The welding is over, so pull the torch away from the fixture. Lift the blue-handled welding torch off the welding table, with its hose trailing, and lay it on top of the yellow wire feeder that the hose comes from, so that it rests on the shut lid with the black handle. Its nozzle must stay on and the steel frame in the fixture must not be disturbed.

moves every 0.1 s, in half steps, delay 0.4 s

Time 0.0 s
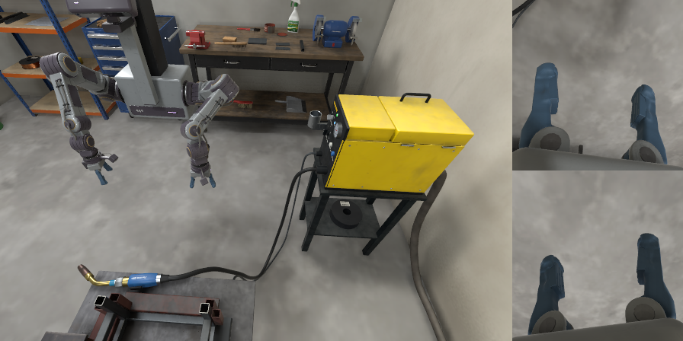C547 R337698421509599494520493402072e319597465 L444691405497600491400496493072e468612458

hold
E510497
E534490
E568480
E601470
E621464
E625463
E610467
E579477
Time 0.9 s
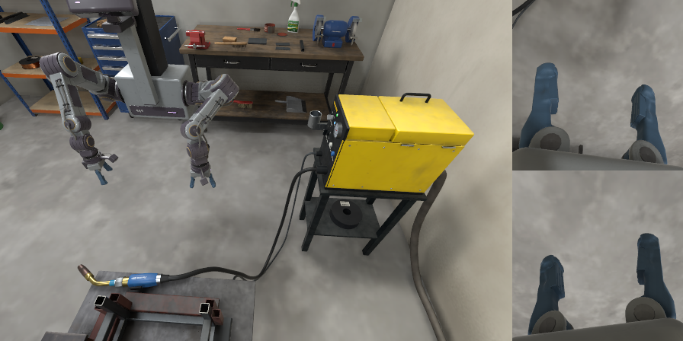C547 R337698421509599494520493402072e319598465 L444691405497600491400496493072e468612458

hold
hold
hold
hold
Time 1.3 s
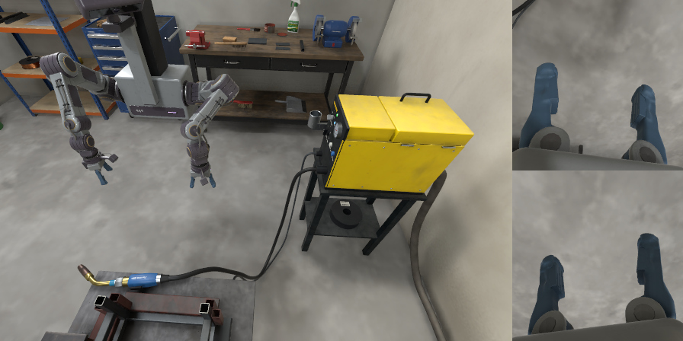C547 R337698421509599494520493402072e319598465 L444691405497600491400496493072e468612458

hold
hold
hold
B501501497
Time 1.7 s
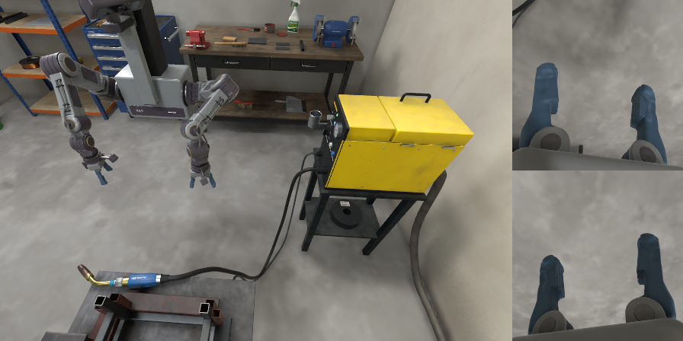C547 R337698421509599494520493402072e319598465 L444691405497600491400496493072e468612458

B504504487
B509508473
B513512458
B517516445
B521518435
B524520428
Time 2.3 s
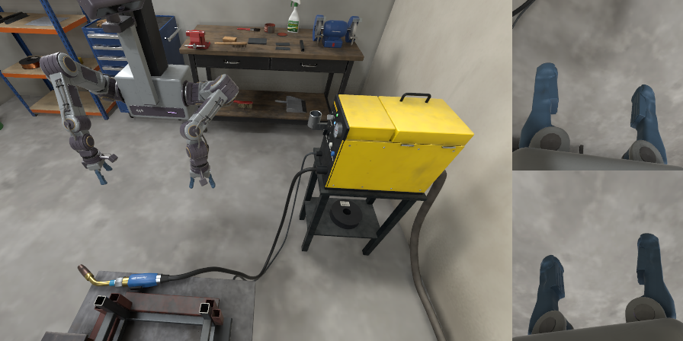C547 R336698421509599494519493402072e319597465 L443691403497600491400496494072e467612456

B525521425
B524521424
B524520426
B522519431
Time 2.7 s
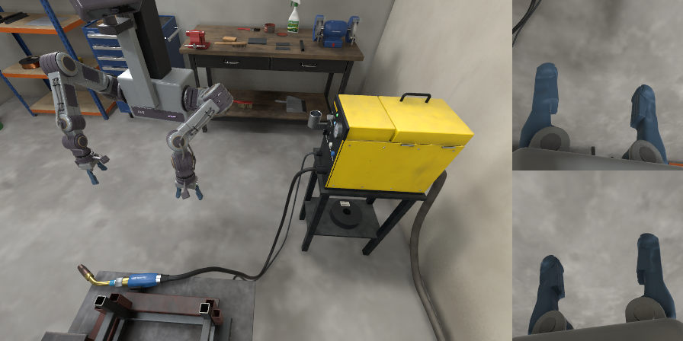C547 R328698421508599493504493400072e317597468 L431691388496600492400496509072e463612436

B519517439
B516514450
B512510463
B507506478
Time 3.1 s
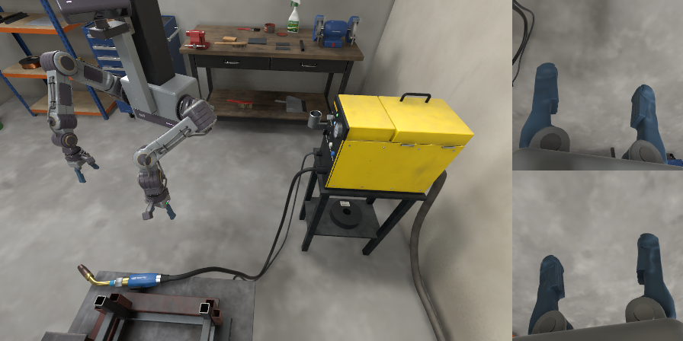C547 R316698424506599491482492402072e315597471 L409691369494600493405496530072e450612409

hold
hold
hold
hold
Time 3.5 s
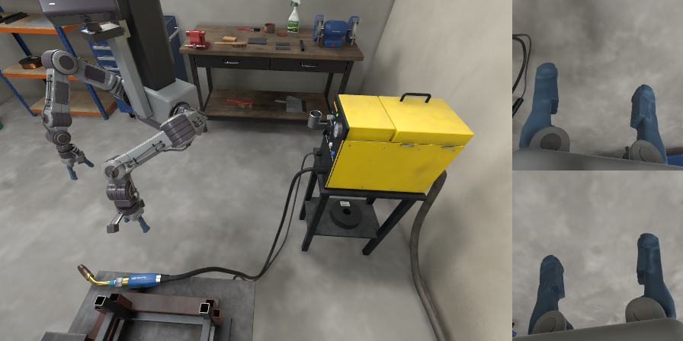C547 R308698427505599490468492406072e314598474 L392691358493600494410497544072e439612392

hold
hold
L504508491497510501481
L506514481495518502500
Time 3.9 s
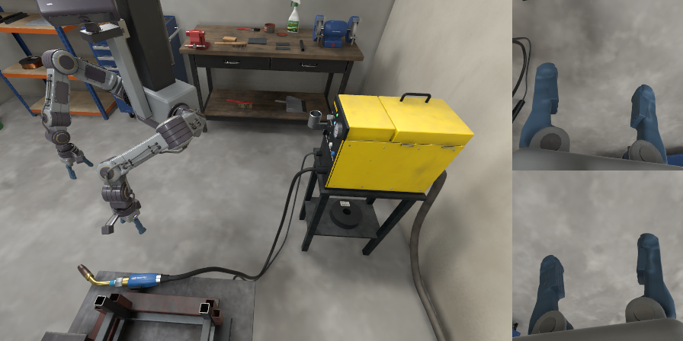C547 R307698428505599491467493406072e314598474 L390691358493600494411496546072e438612391

L509522469491530505500
L510528465489536506500
L512532460487540505500
L513534458487542505500
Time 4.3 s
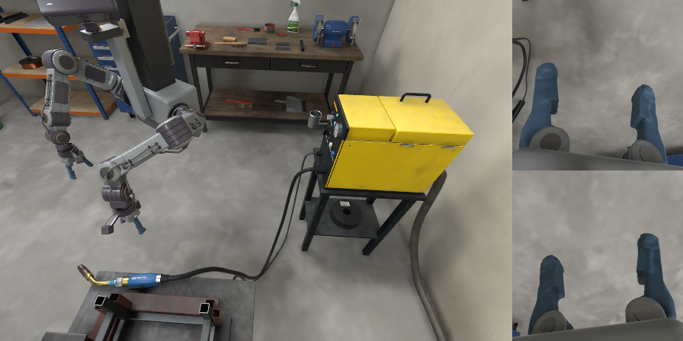C547 R307698427504599491467493406072e314598474 L390691357493600494412496547072e438612391

L514534456484544507500
L512532455484544507500
L512534455486544507500
L512534455486544507500
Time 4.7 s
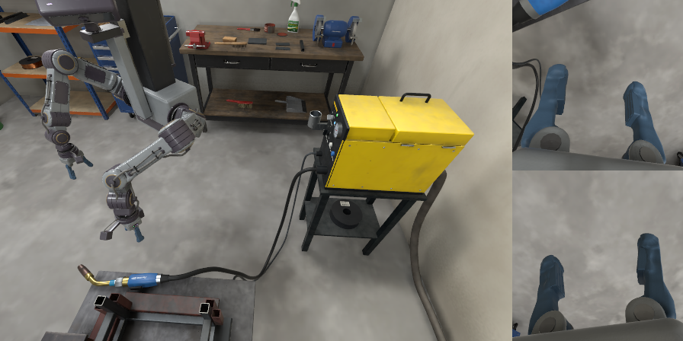C547 R307698427504599490467493406072e314598474 L392696352489599490422497563053e439614390

L514534456486544507500
L514532456484544507500
L513532458484544507500
L512532460486544507500
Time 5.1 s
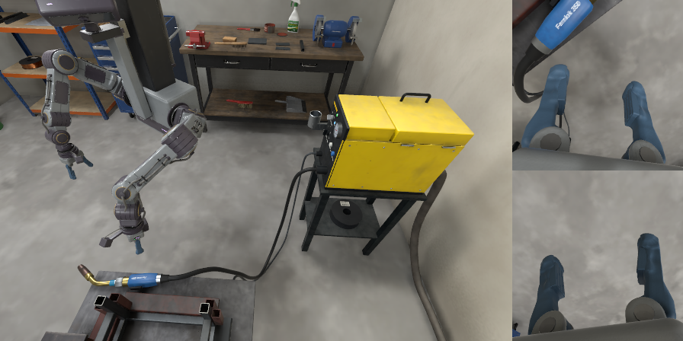C547 R307698427505599490467493406072e314597474 L394701345483598486439500579053e440618388

L512530462487540505500
L511528463489536506500
L509524469490532504500
L506520474491526505500
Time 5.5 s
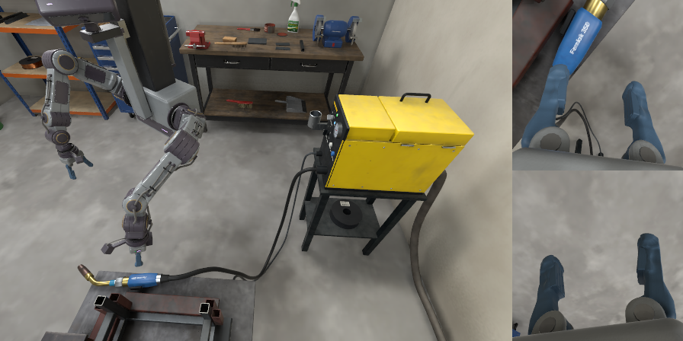C547 R307698427504599490467493406072e314597474 L396707337475595484464506593053e441622386

L504514484494516504500
L503506493497508503500
hold
hold
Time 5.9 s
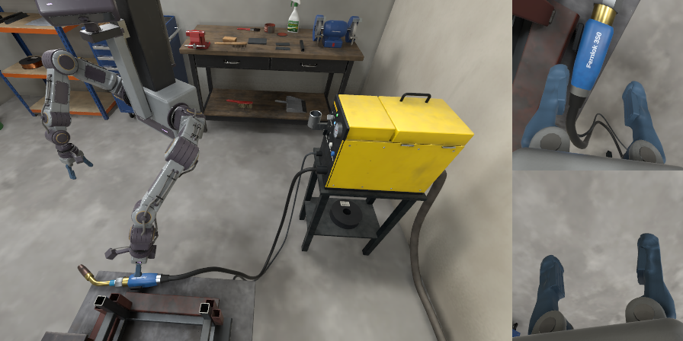C547 R307698427504599490467492406072e314597474 L398712331468594484485511598053e441628385

hold
L502526496
L503554493501498498500
L504580491
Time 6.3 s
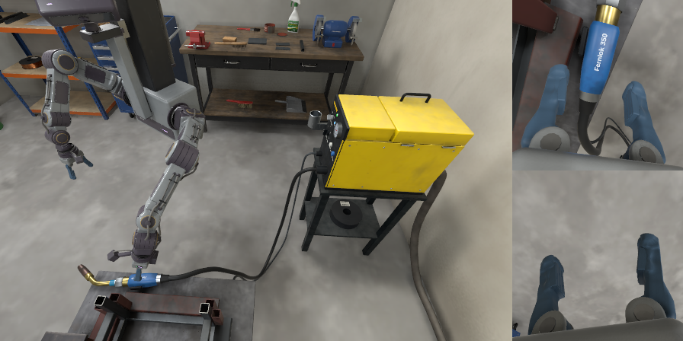C547 R307698427504599490467493406072e314597474 L398714329466593484492514599053e441630384

L504588491500496500500
L502586494
L503578499
L502564501
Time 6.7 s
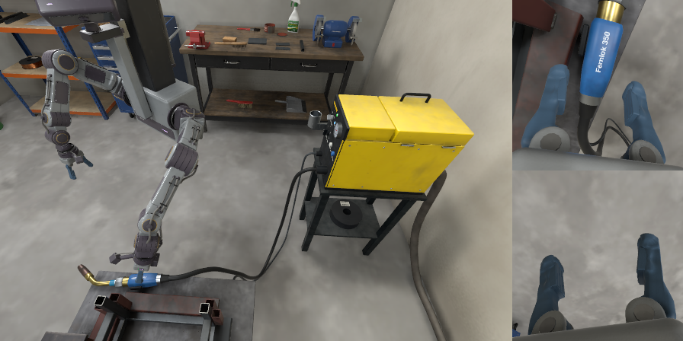C547 R307698427504599491467493406072e314598474 L399719328466593485492513599053e440632384

L500550500
L500530500
hold
L501504498
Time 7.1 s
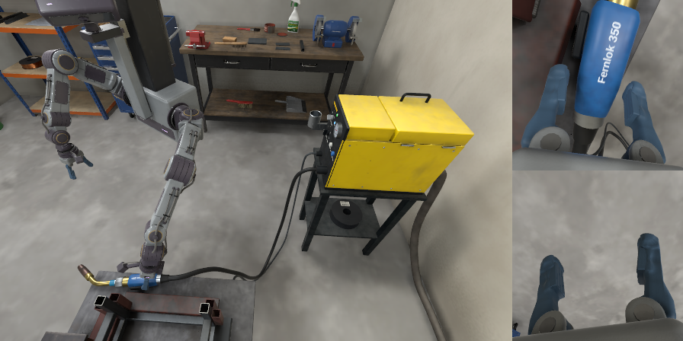C547 R307698427504599491467493406072e314597474 L399732327466593485491513599053e436644382

hold
hold
hold
L499500502501500498460
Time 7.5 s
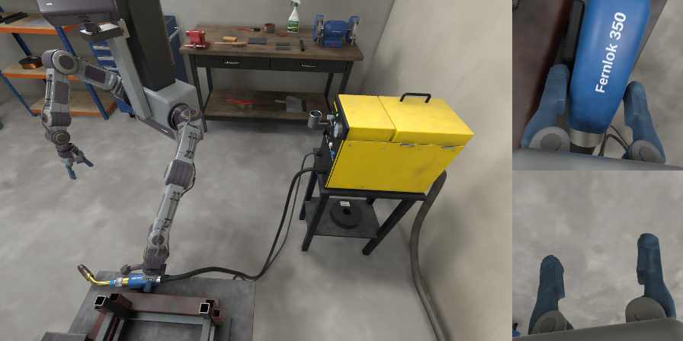C547 R307698427504599491467493406072e314597474 L399738327466593484491513599053e434649383

L499500502501500498460
L500500500500500500460
L498500499500500500460
L498500499500500500460
L500500500500500500490
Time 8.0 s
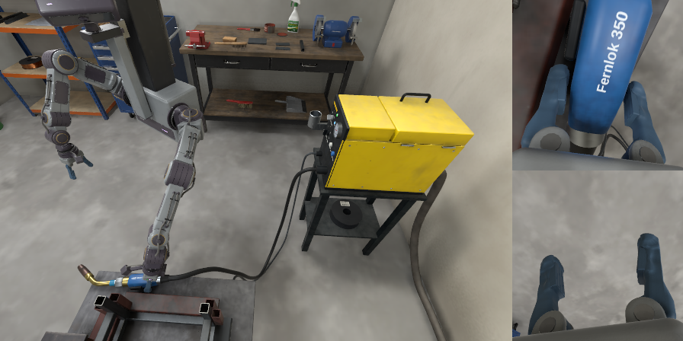C547 R307698427505599490467493406072e314598474 L399738327467593484491514599051e434649383

L500500500500500500490
L500500500500500500490
hold
hold
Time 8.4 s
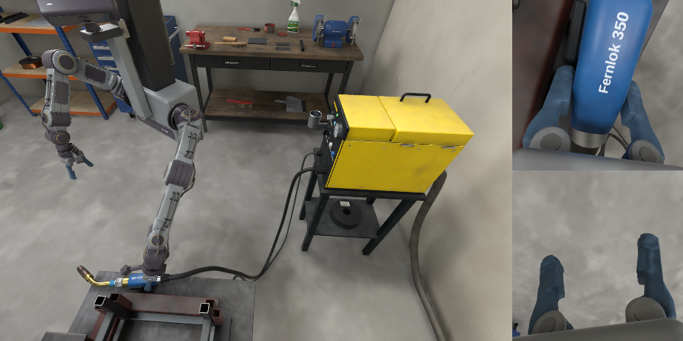C547 R307698427505599491467493406072e314598474 L399738327467593484491513599042e434649383

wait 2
R500498500 L498498499
R500490500e500490500 L498492499e500490500
R500480500e500480500 L498480499e500480500
R500468500e500466500 L498466499e502466501
R501456498e500456500 L499452497499502502500e503452499
R499446497e501448503 L502438496e504440500
R499438497e502444505 L502430496e507432499
R501442498e501446503 L503428497e511430500
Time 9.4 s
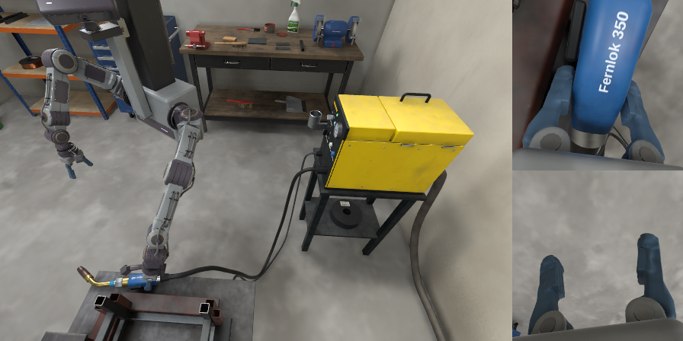C547 R307697428505599491467493406072e314596475 L399738327467593484490513599042e434648383

R501442498e501446503 L503430497e509432499
R501450498e498450499 L502438496e506440500
R501450498e500450500 L502440496e504444500
R501452498e499452497 L501444498e504446500
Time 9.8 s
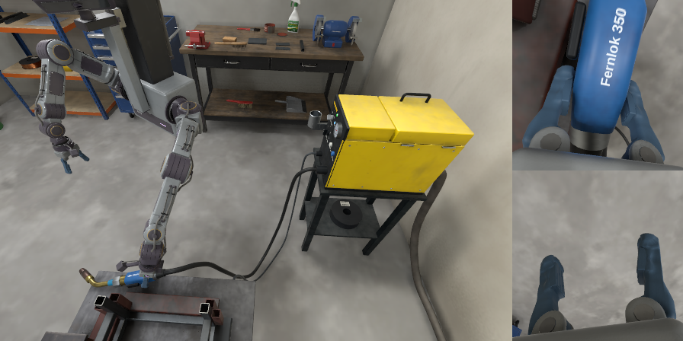C547 R307688428504599491467493406072e315588475 L399729327467593484491514599042e434640383

R501448498e501448498 L501442498e504444500
R501446498e500446500 L501440498e504442500
R499448497e501448498 L499438497e504444500
R499446497e500448500 L499438497e504442500
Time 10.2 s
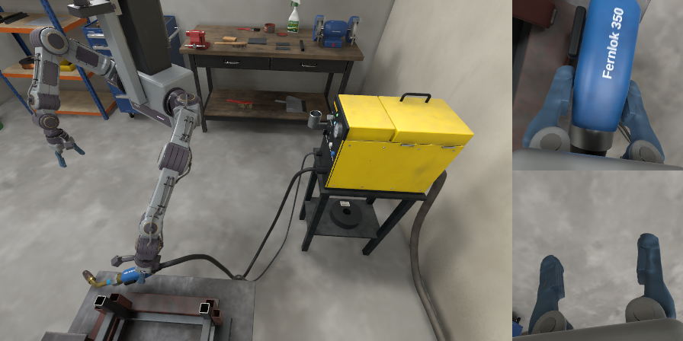C547 R307678428504599491467493406072e315579475 L399719327467593484491514599042e434630383

R499450497e499450497 L500440496e504444500
R501448498e500448500 L500440496500500504500e504444500
R501450498e499450497 L500442496e504446500
R501446498e500446500 L501440498e506442500
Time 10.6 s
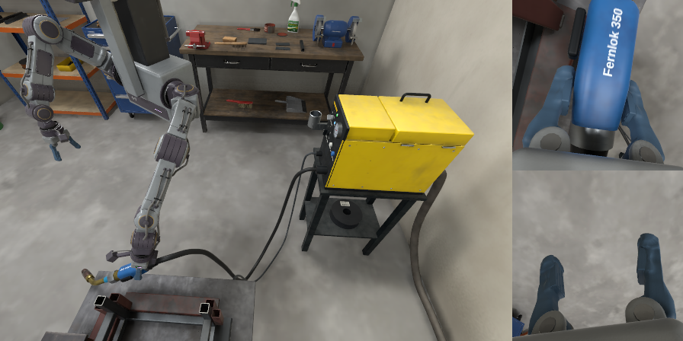C547 R307669428504599491467493406072e315570475 L399710327467593484491514599042e434621383

R501446498e500446500 L501440498e504442500
R499446497e500446500 L501438498e504442500
R499446497e500448500 L501438498e504442500
R499448497e500448500 L499440497e504444500
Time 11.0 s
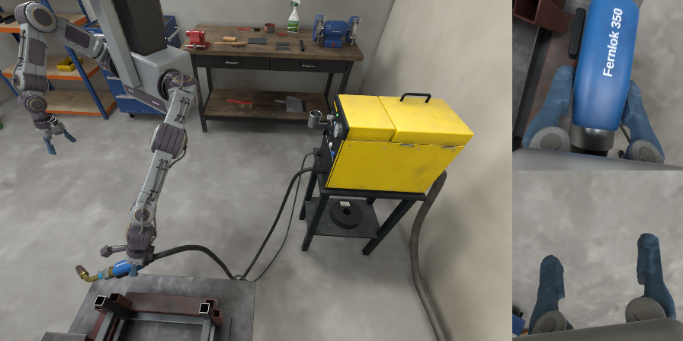C547 R307662428504599491467493406072e315561475 L399702327467593484491514599042e434612383

R501450498e500450500 L499442497e504446500
R501450498e500450500 L500444496e504448500
R501454498e499452497 L501446498e504450500
R499460497e497456492 L501454498e502456501
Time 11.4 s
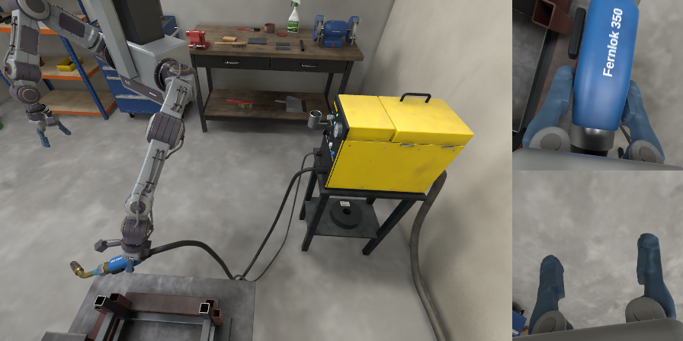C547 R307651428504599491467493406072e315552475 L399692327467593484491514599042e434603383

R499472497e496468494 L501464498e497474501
Re498480495
hold
hold
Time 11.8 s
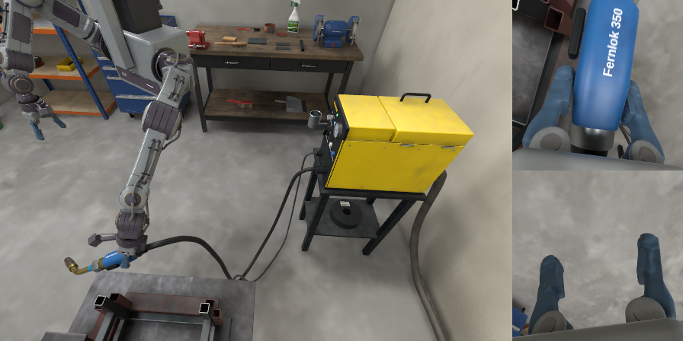C547 R307643428504599491467493406072e315543475 L399684327466593484491514599042e434594383

hold
hold
R501498498
L503480497501494503500
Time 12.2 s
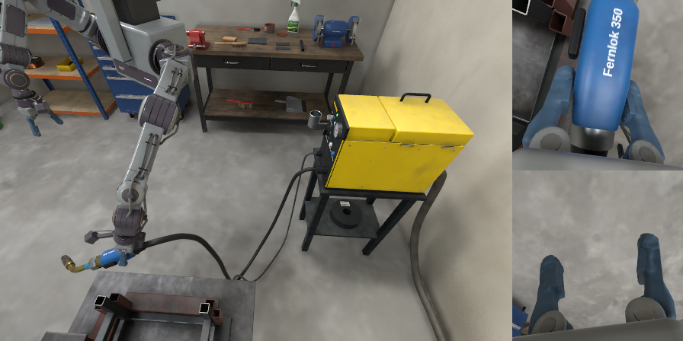C547 R307640428504599491467493406072e314539474 L399680327466593484491514599042e434591383

L512458496500482504500
L522432494500470506500
L531414493501462507500
L533404494503458508500
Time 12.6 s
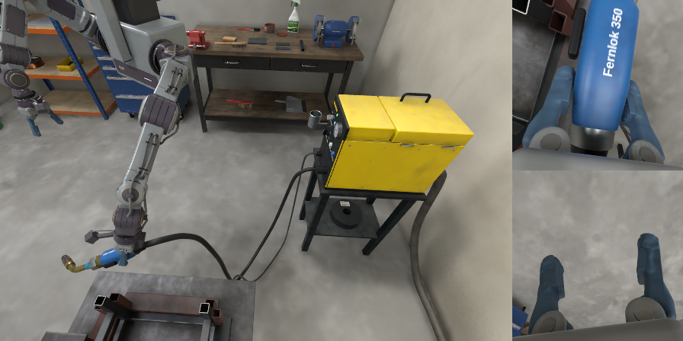C547 R307639428504599491467493406072e314539474 L399680327466593484491514599042e434591383

L535400495503454508500
L535400495502454510500
L535400495502454510500
L535400495502454510500
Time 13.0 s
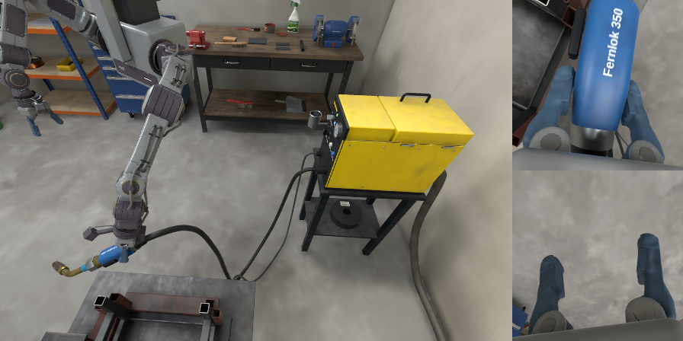C547 R307639428505599491467493406072e314539474 L402672327468592478476514596042e440583383

L533400494503454508500
L533400494503454508500
L533400494501454507500
L535400495501454509500
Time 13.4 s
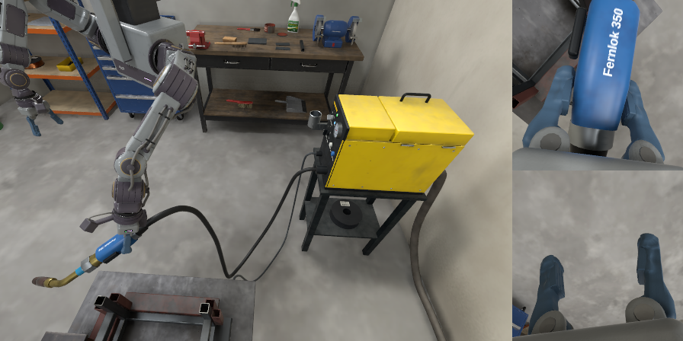C547 R307639428505599491467493406072e314539474 L408656326471591471450512586042e449572386

L535400495501454509500
L535400495501454509500
L533400494501454507500
L533400494501454507500
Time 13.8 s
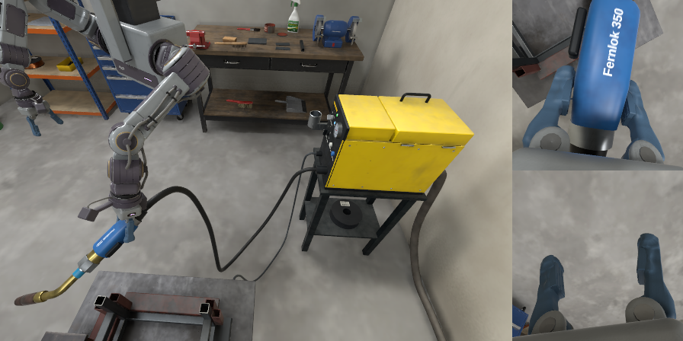C547 R307639428505599491467493406072e314539474 L414643326477591465430509571042e456564390

L535400495501454509500
L535402495499454508500
L534404497499456508500
L529410497500458506500
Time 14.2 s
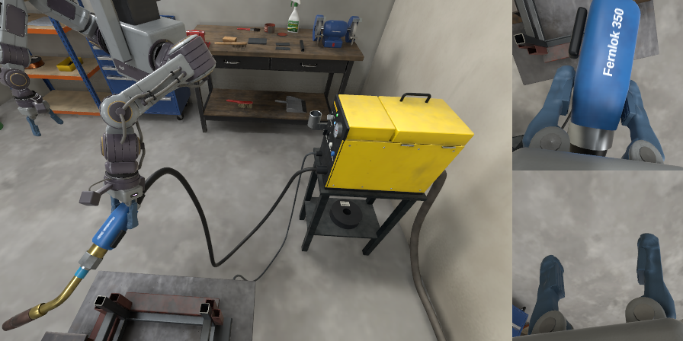C547 R307639428505599491467493406072e314539474 L420625325485590460411506546042e459559394

L525420497500464506500
L519436497498472506500
L512458496498484504500
hold
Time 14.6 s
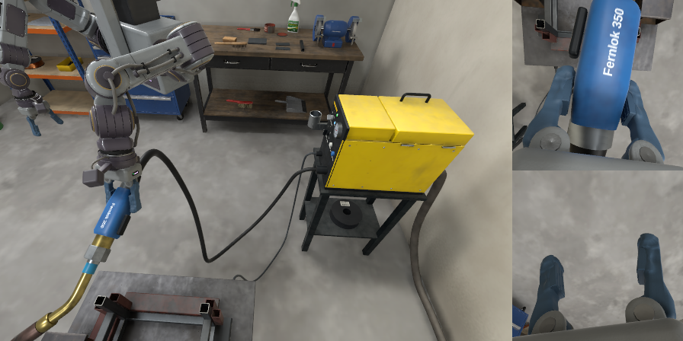C547 R307639428505599491467493406072e314539474 L426610325493590458402502520042e459553397

hold
hold
hold
B500501502
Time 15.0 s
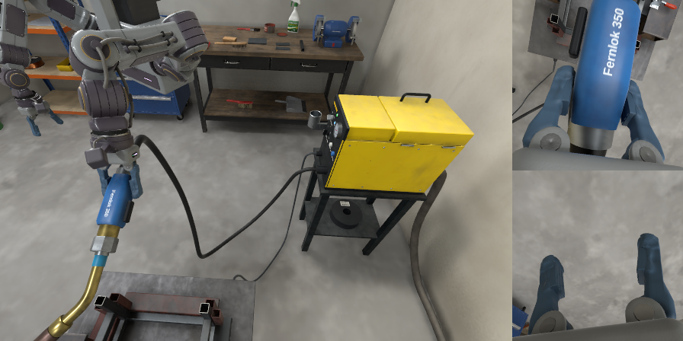C547 R307639428505599491467493406072e314539474 L430599325499590457400499502042e456549398

B501503507
B501506515
B498508524
L501492498496498500500 B495511532
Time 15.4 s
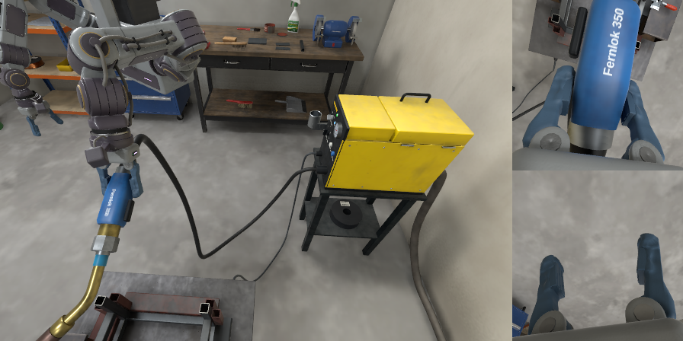C547 R307639428504599491467493406072e314539474 L430599325499591458400499502042e455549398

B493513540
B491516548
B490519555
B490523562
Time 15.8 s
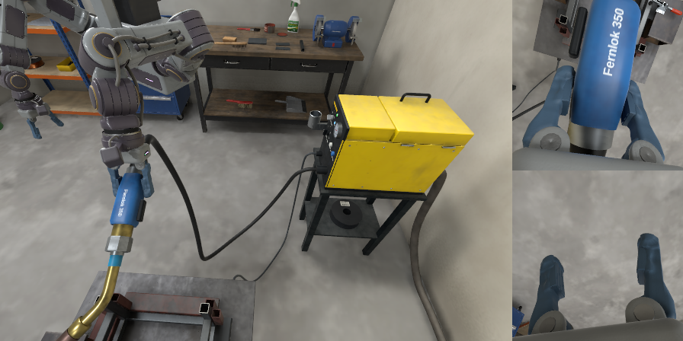C547 R311639423505599491470493405072e317539470 L438599325500590457400499498042e460549400

B490526568
B489530573
B490533577
B491537580
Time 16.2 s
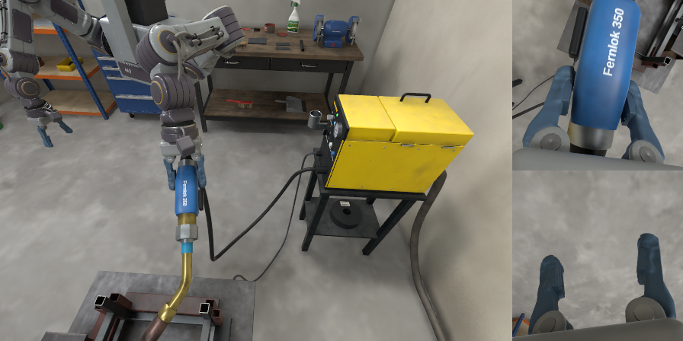C547 R327639412506599492483493402072e327539459 L467599332506590457401499484042e479549409

L501490499499500499500 B493539583
B495542585
B498543586
L500492500 B501544586
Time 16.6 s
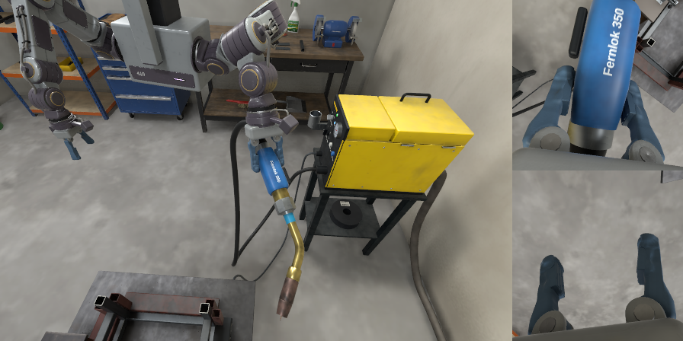C547 R357639398508599493504493400072e347539444 L510599348515590459407499464042e507549426

B504544586
B506544584
B508542582
B509540578
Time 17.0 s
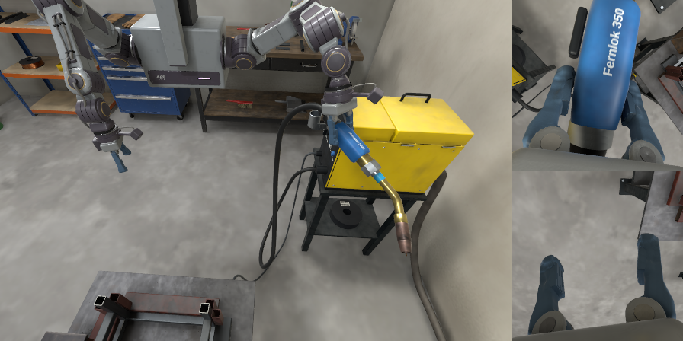C547 R398639385509599495528493404072e377539427 L559599374525590464419500442042e536549449

B510537574
B510535569
B509532564
B508529557
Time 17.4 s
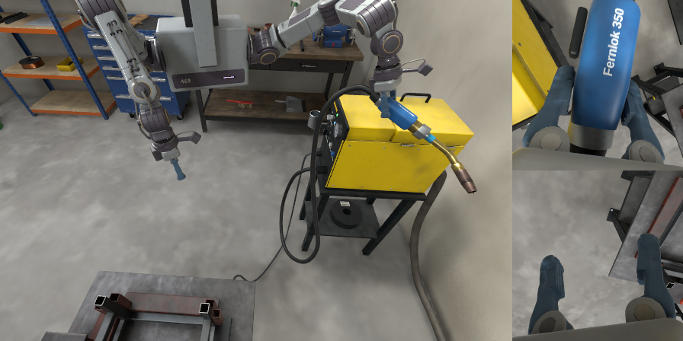C547 R436639379510599497548493413072e411539414 L596599403533590471433500426042e560549474

B507525550
B506521542
B505517535
L500492500498504500500 B504514527
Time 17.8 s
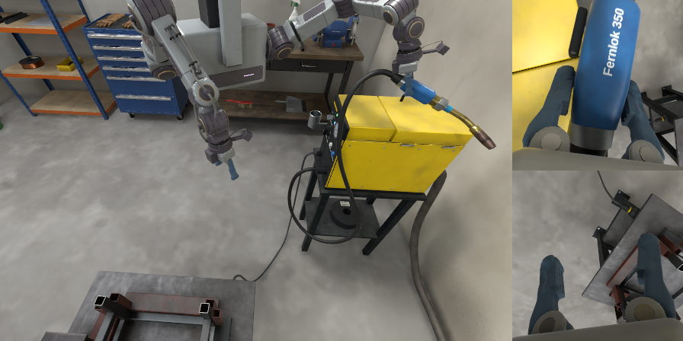C547 R479639379510599500567493426072e441539408 L628599440539590479452500412042e575549497

B503509518
B502505509
hold
hold
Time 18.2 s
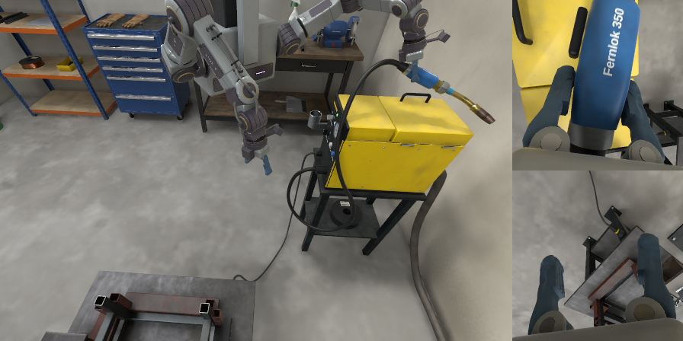C547 R501639384510599501576493435072e460539408 L642599463541590485464500407042e582548513

hold
hold
hold
hold
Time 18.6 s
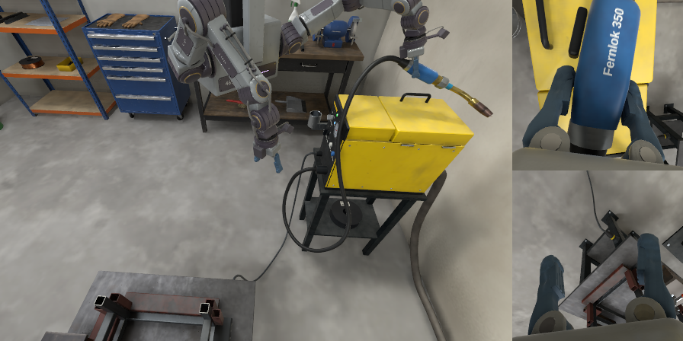C547 R508639386510599501578493438072e466539408 L645599469541590485467500406042e583549517

L506516496496498494500
L510542493495496486500
L517570489495492480500
L519584487494490476500
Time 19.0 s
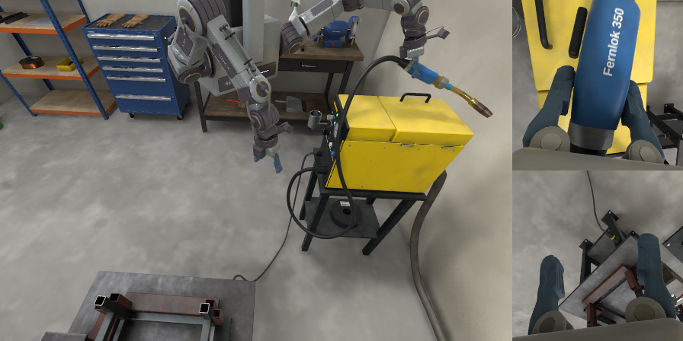C547 R507639386510599501578493438072e466539408 L645599469541590485467500406042e583549517

L521590485492490473500
L519588487490490473500
L515580491491492477500
L510570493493496484500
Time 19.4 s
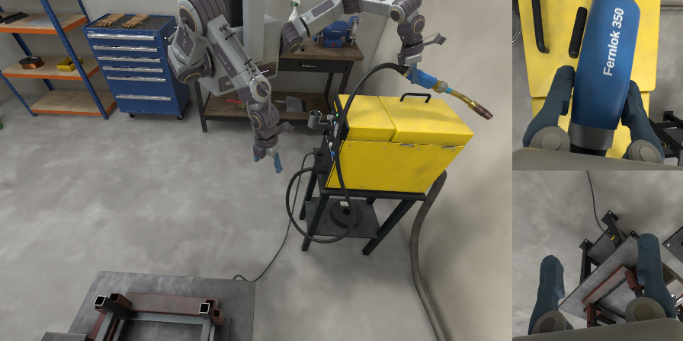C547 R508639386510599501578493438072e466539408 L646604469544588486469500405042e585552519

L508560497497498488500
L506552498
L504542500
L504530500
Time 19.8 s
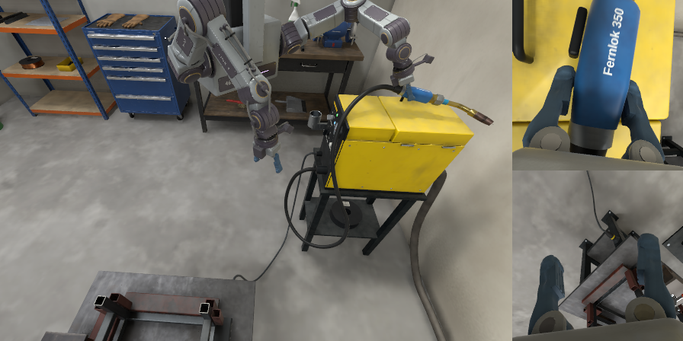C547 R507639386510599501578493438072e466539408 L649622466558581487477500403042e589559519

L502516500
L502508502500502498500
hold
hold
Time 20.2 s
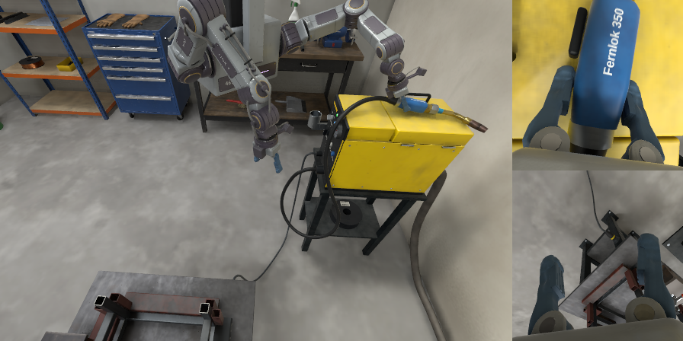C547 R507639386510599501578493438072e466539408 L650632465560579487479500402042e591563517

hold
L502506502502500500530
hold
hold
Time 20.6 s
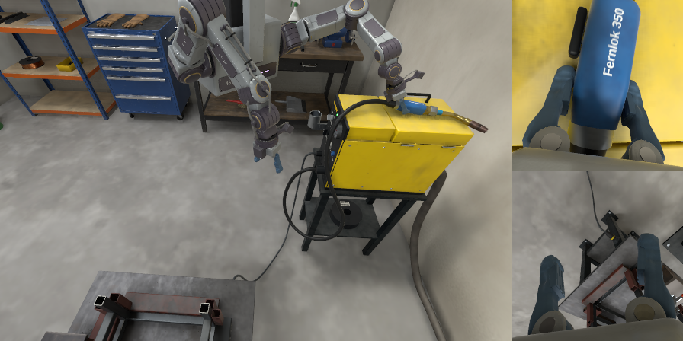C547 R508639386510599501578493438072e466539408 L650634465562577486479499402042e591564518

hold
hold
hold
L500500500
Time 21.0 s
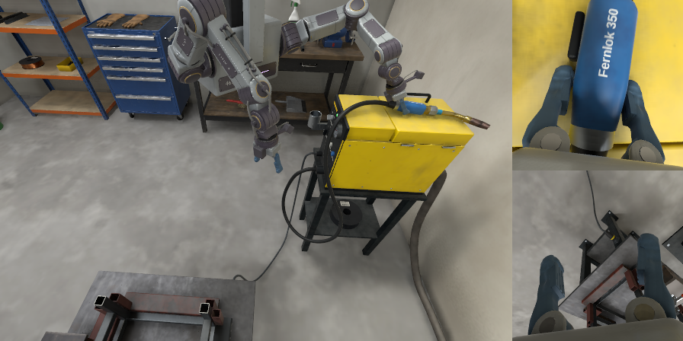C547 R508639386510599501578493438072e466539408 L651635465562577486479500402048e591564517

hold
L498492500
L488470503
L478442505
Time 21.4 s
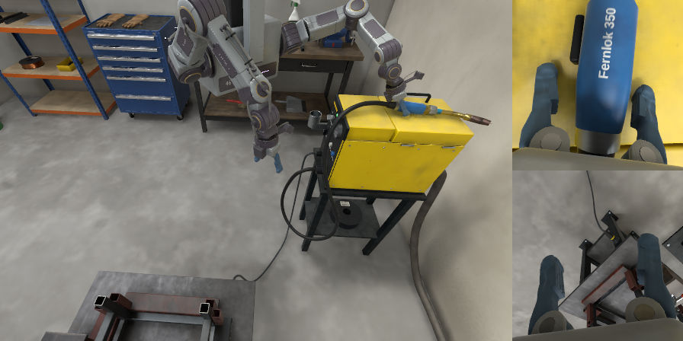C547 R508639386510599501578493438072e466539408 L651635465562578487479500402072e591564517

L467418508502502504500
L461406508503504510500
L457406509507508518500
L457414509508512525500
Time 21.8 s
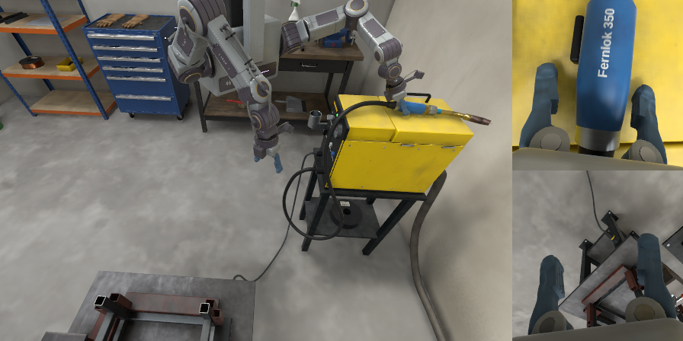C547 R508639386510599501578493438072e466539408 L650635466562578487479500402072e591564518

L461424508508512527500
L468438506507510522500
L478462503505506514500
hold
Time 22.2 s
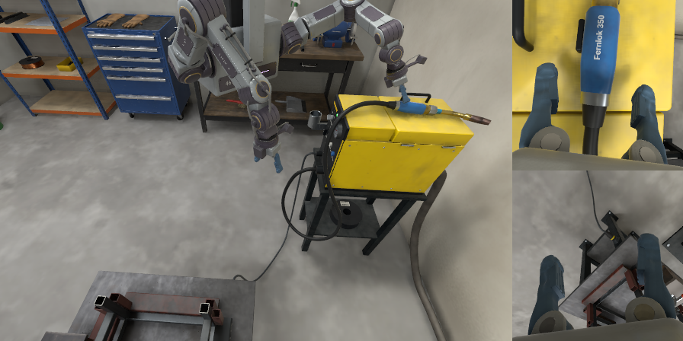C547 R508639386510599501578493438072e466539408 L644619467558580486476500403072e588558523

hold
L500498500500500502500
hold
hold
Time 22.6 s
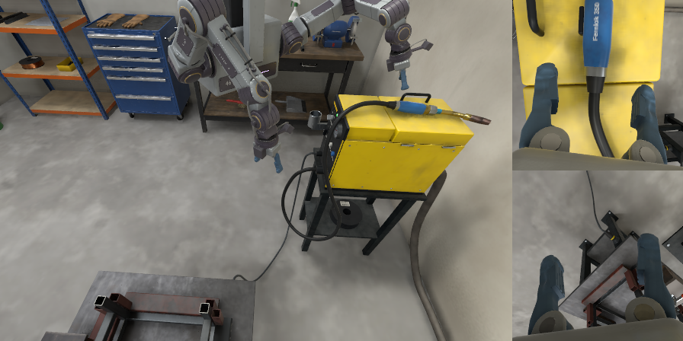C547 R508639386511599501578493438072e466539408 L638608468546588486470501405072e585552523

hold
hold
hold
hold
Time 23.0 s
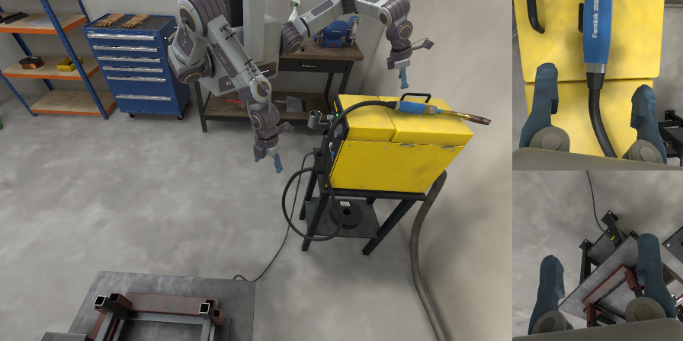C547 R508639386510599501578493438072e466539408 L638608468545588486470501405072e585552523

hold
hold
hold
hold
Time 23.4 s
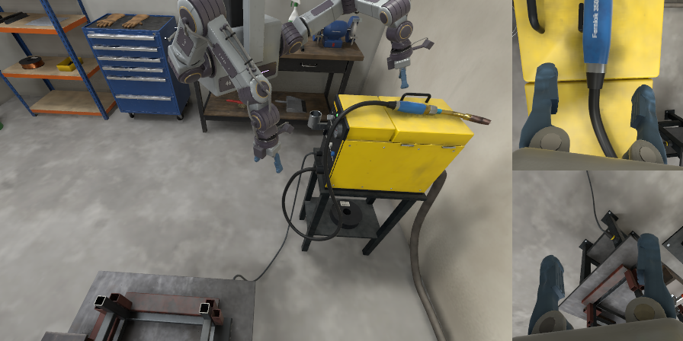C547 R508639386510599501578493438072e466539408 L638608468545588486470501405072e585552523

hold
hold
hold
hold
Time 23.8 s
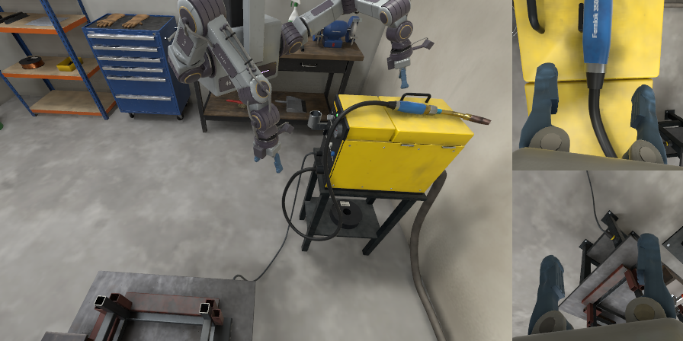C547 R508639386510599501578493438072e466539408 L638608468545588486470501405072e585552523

done
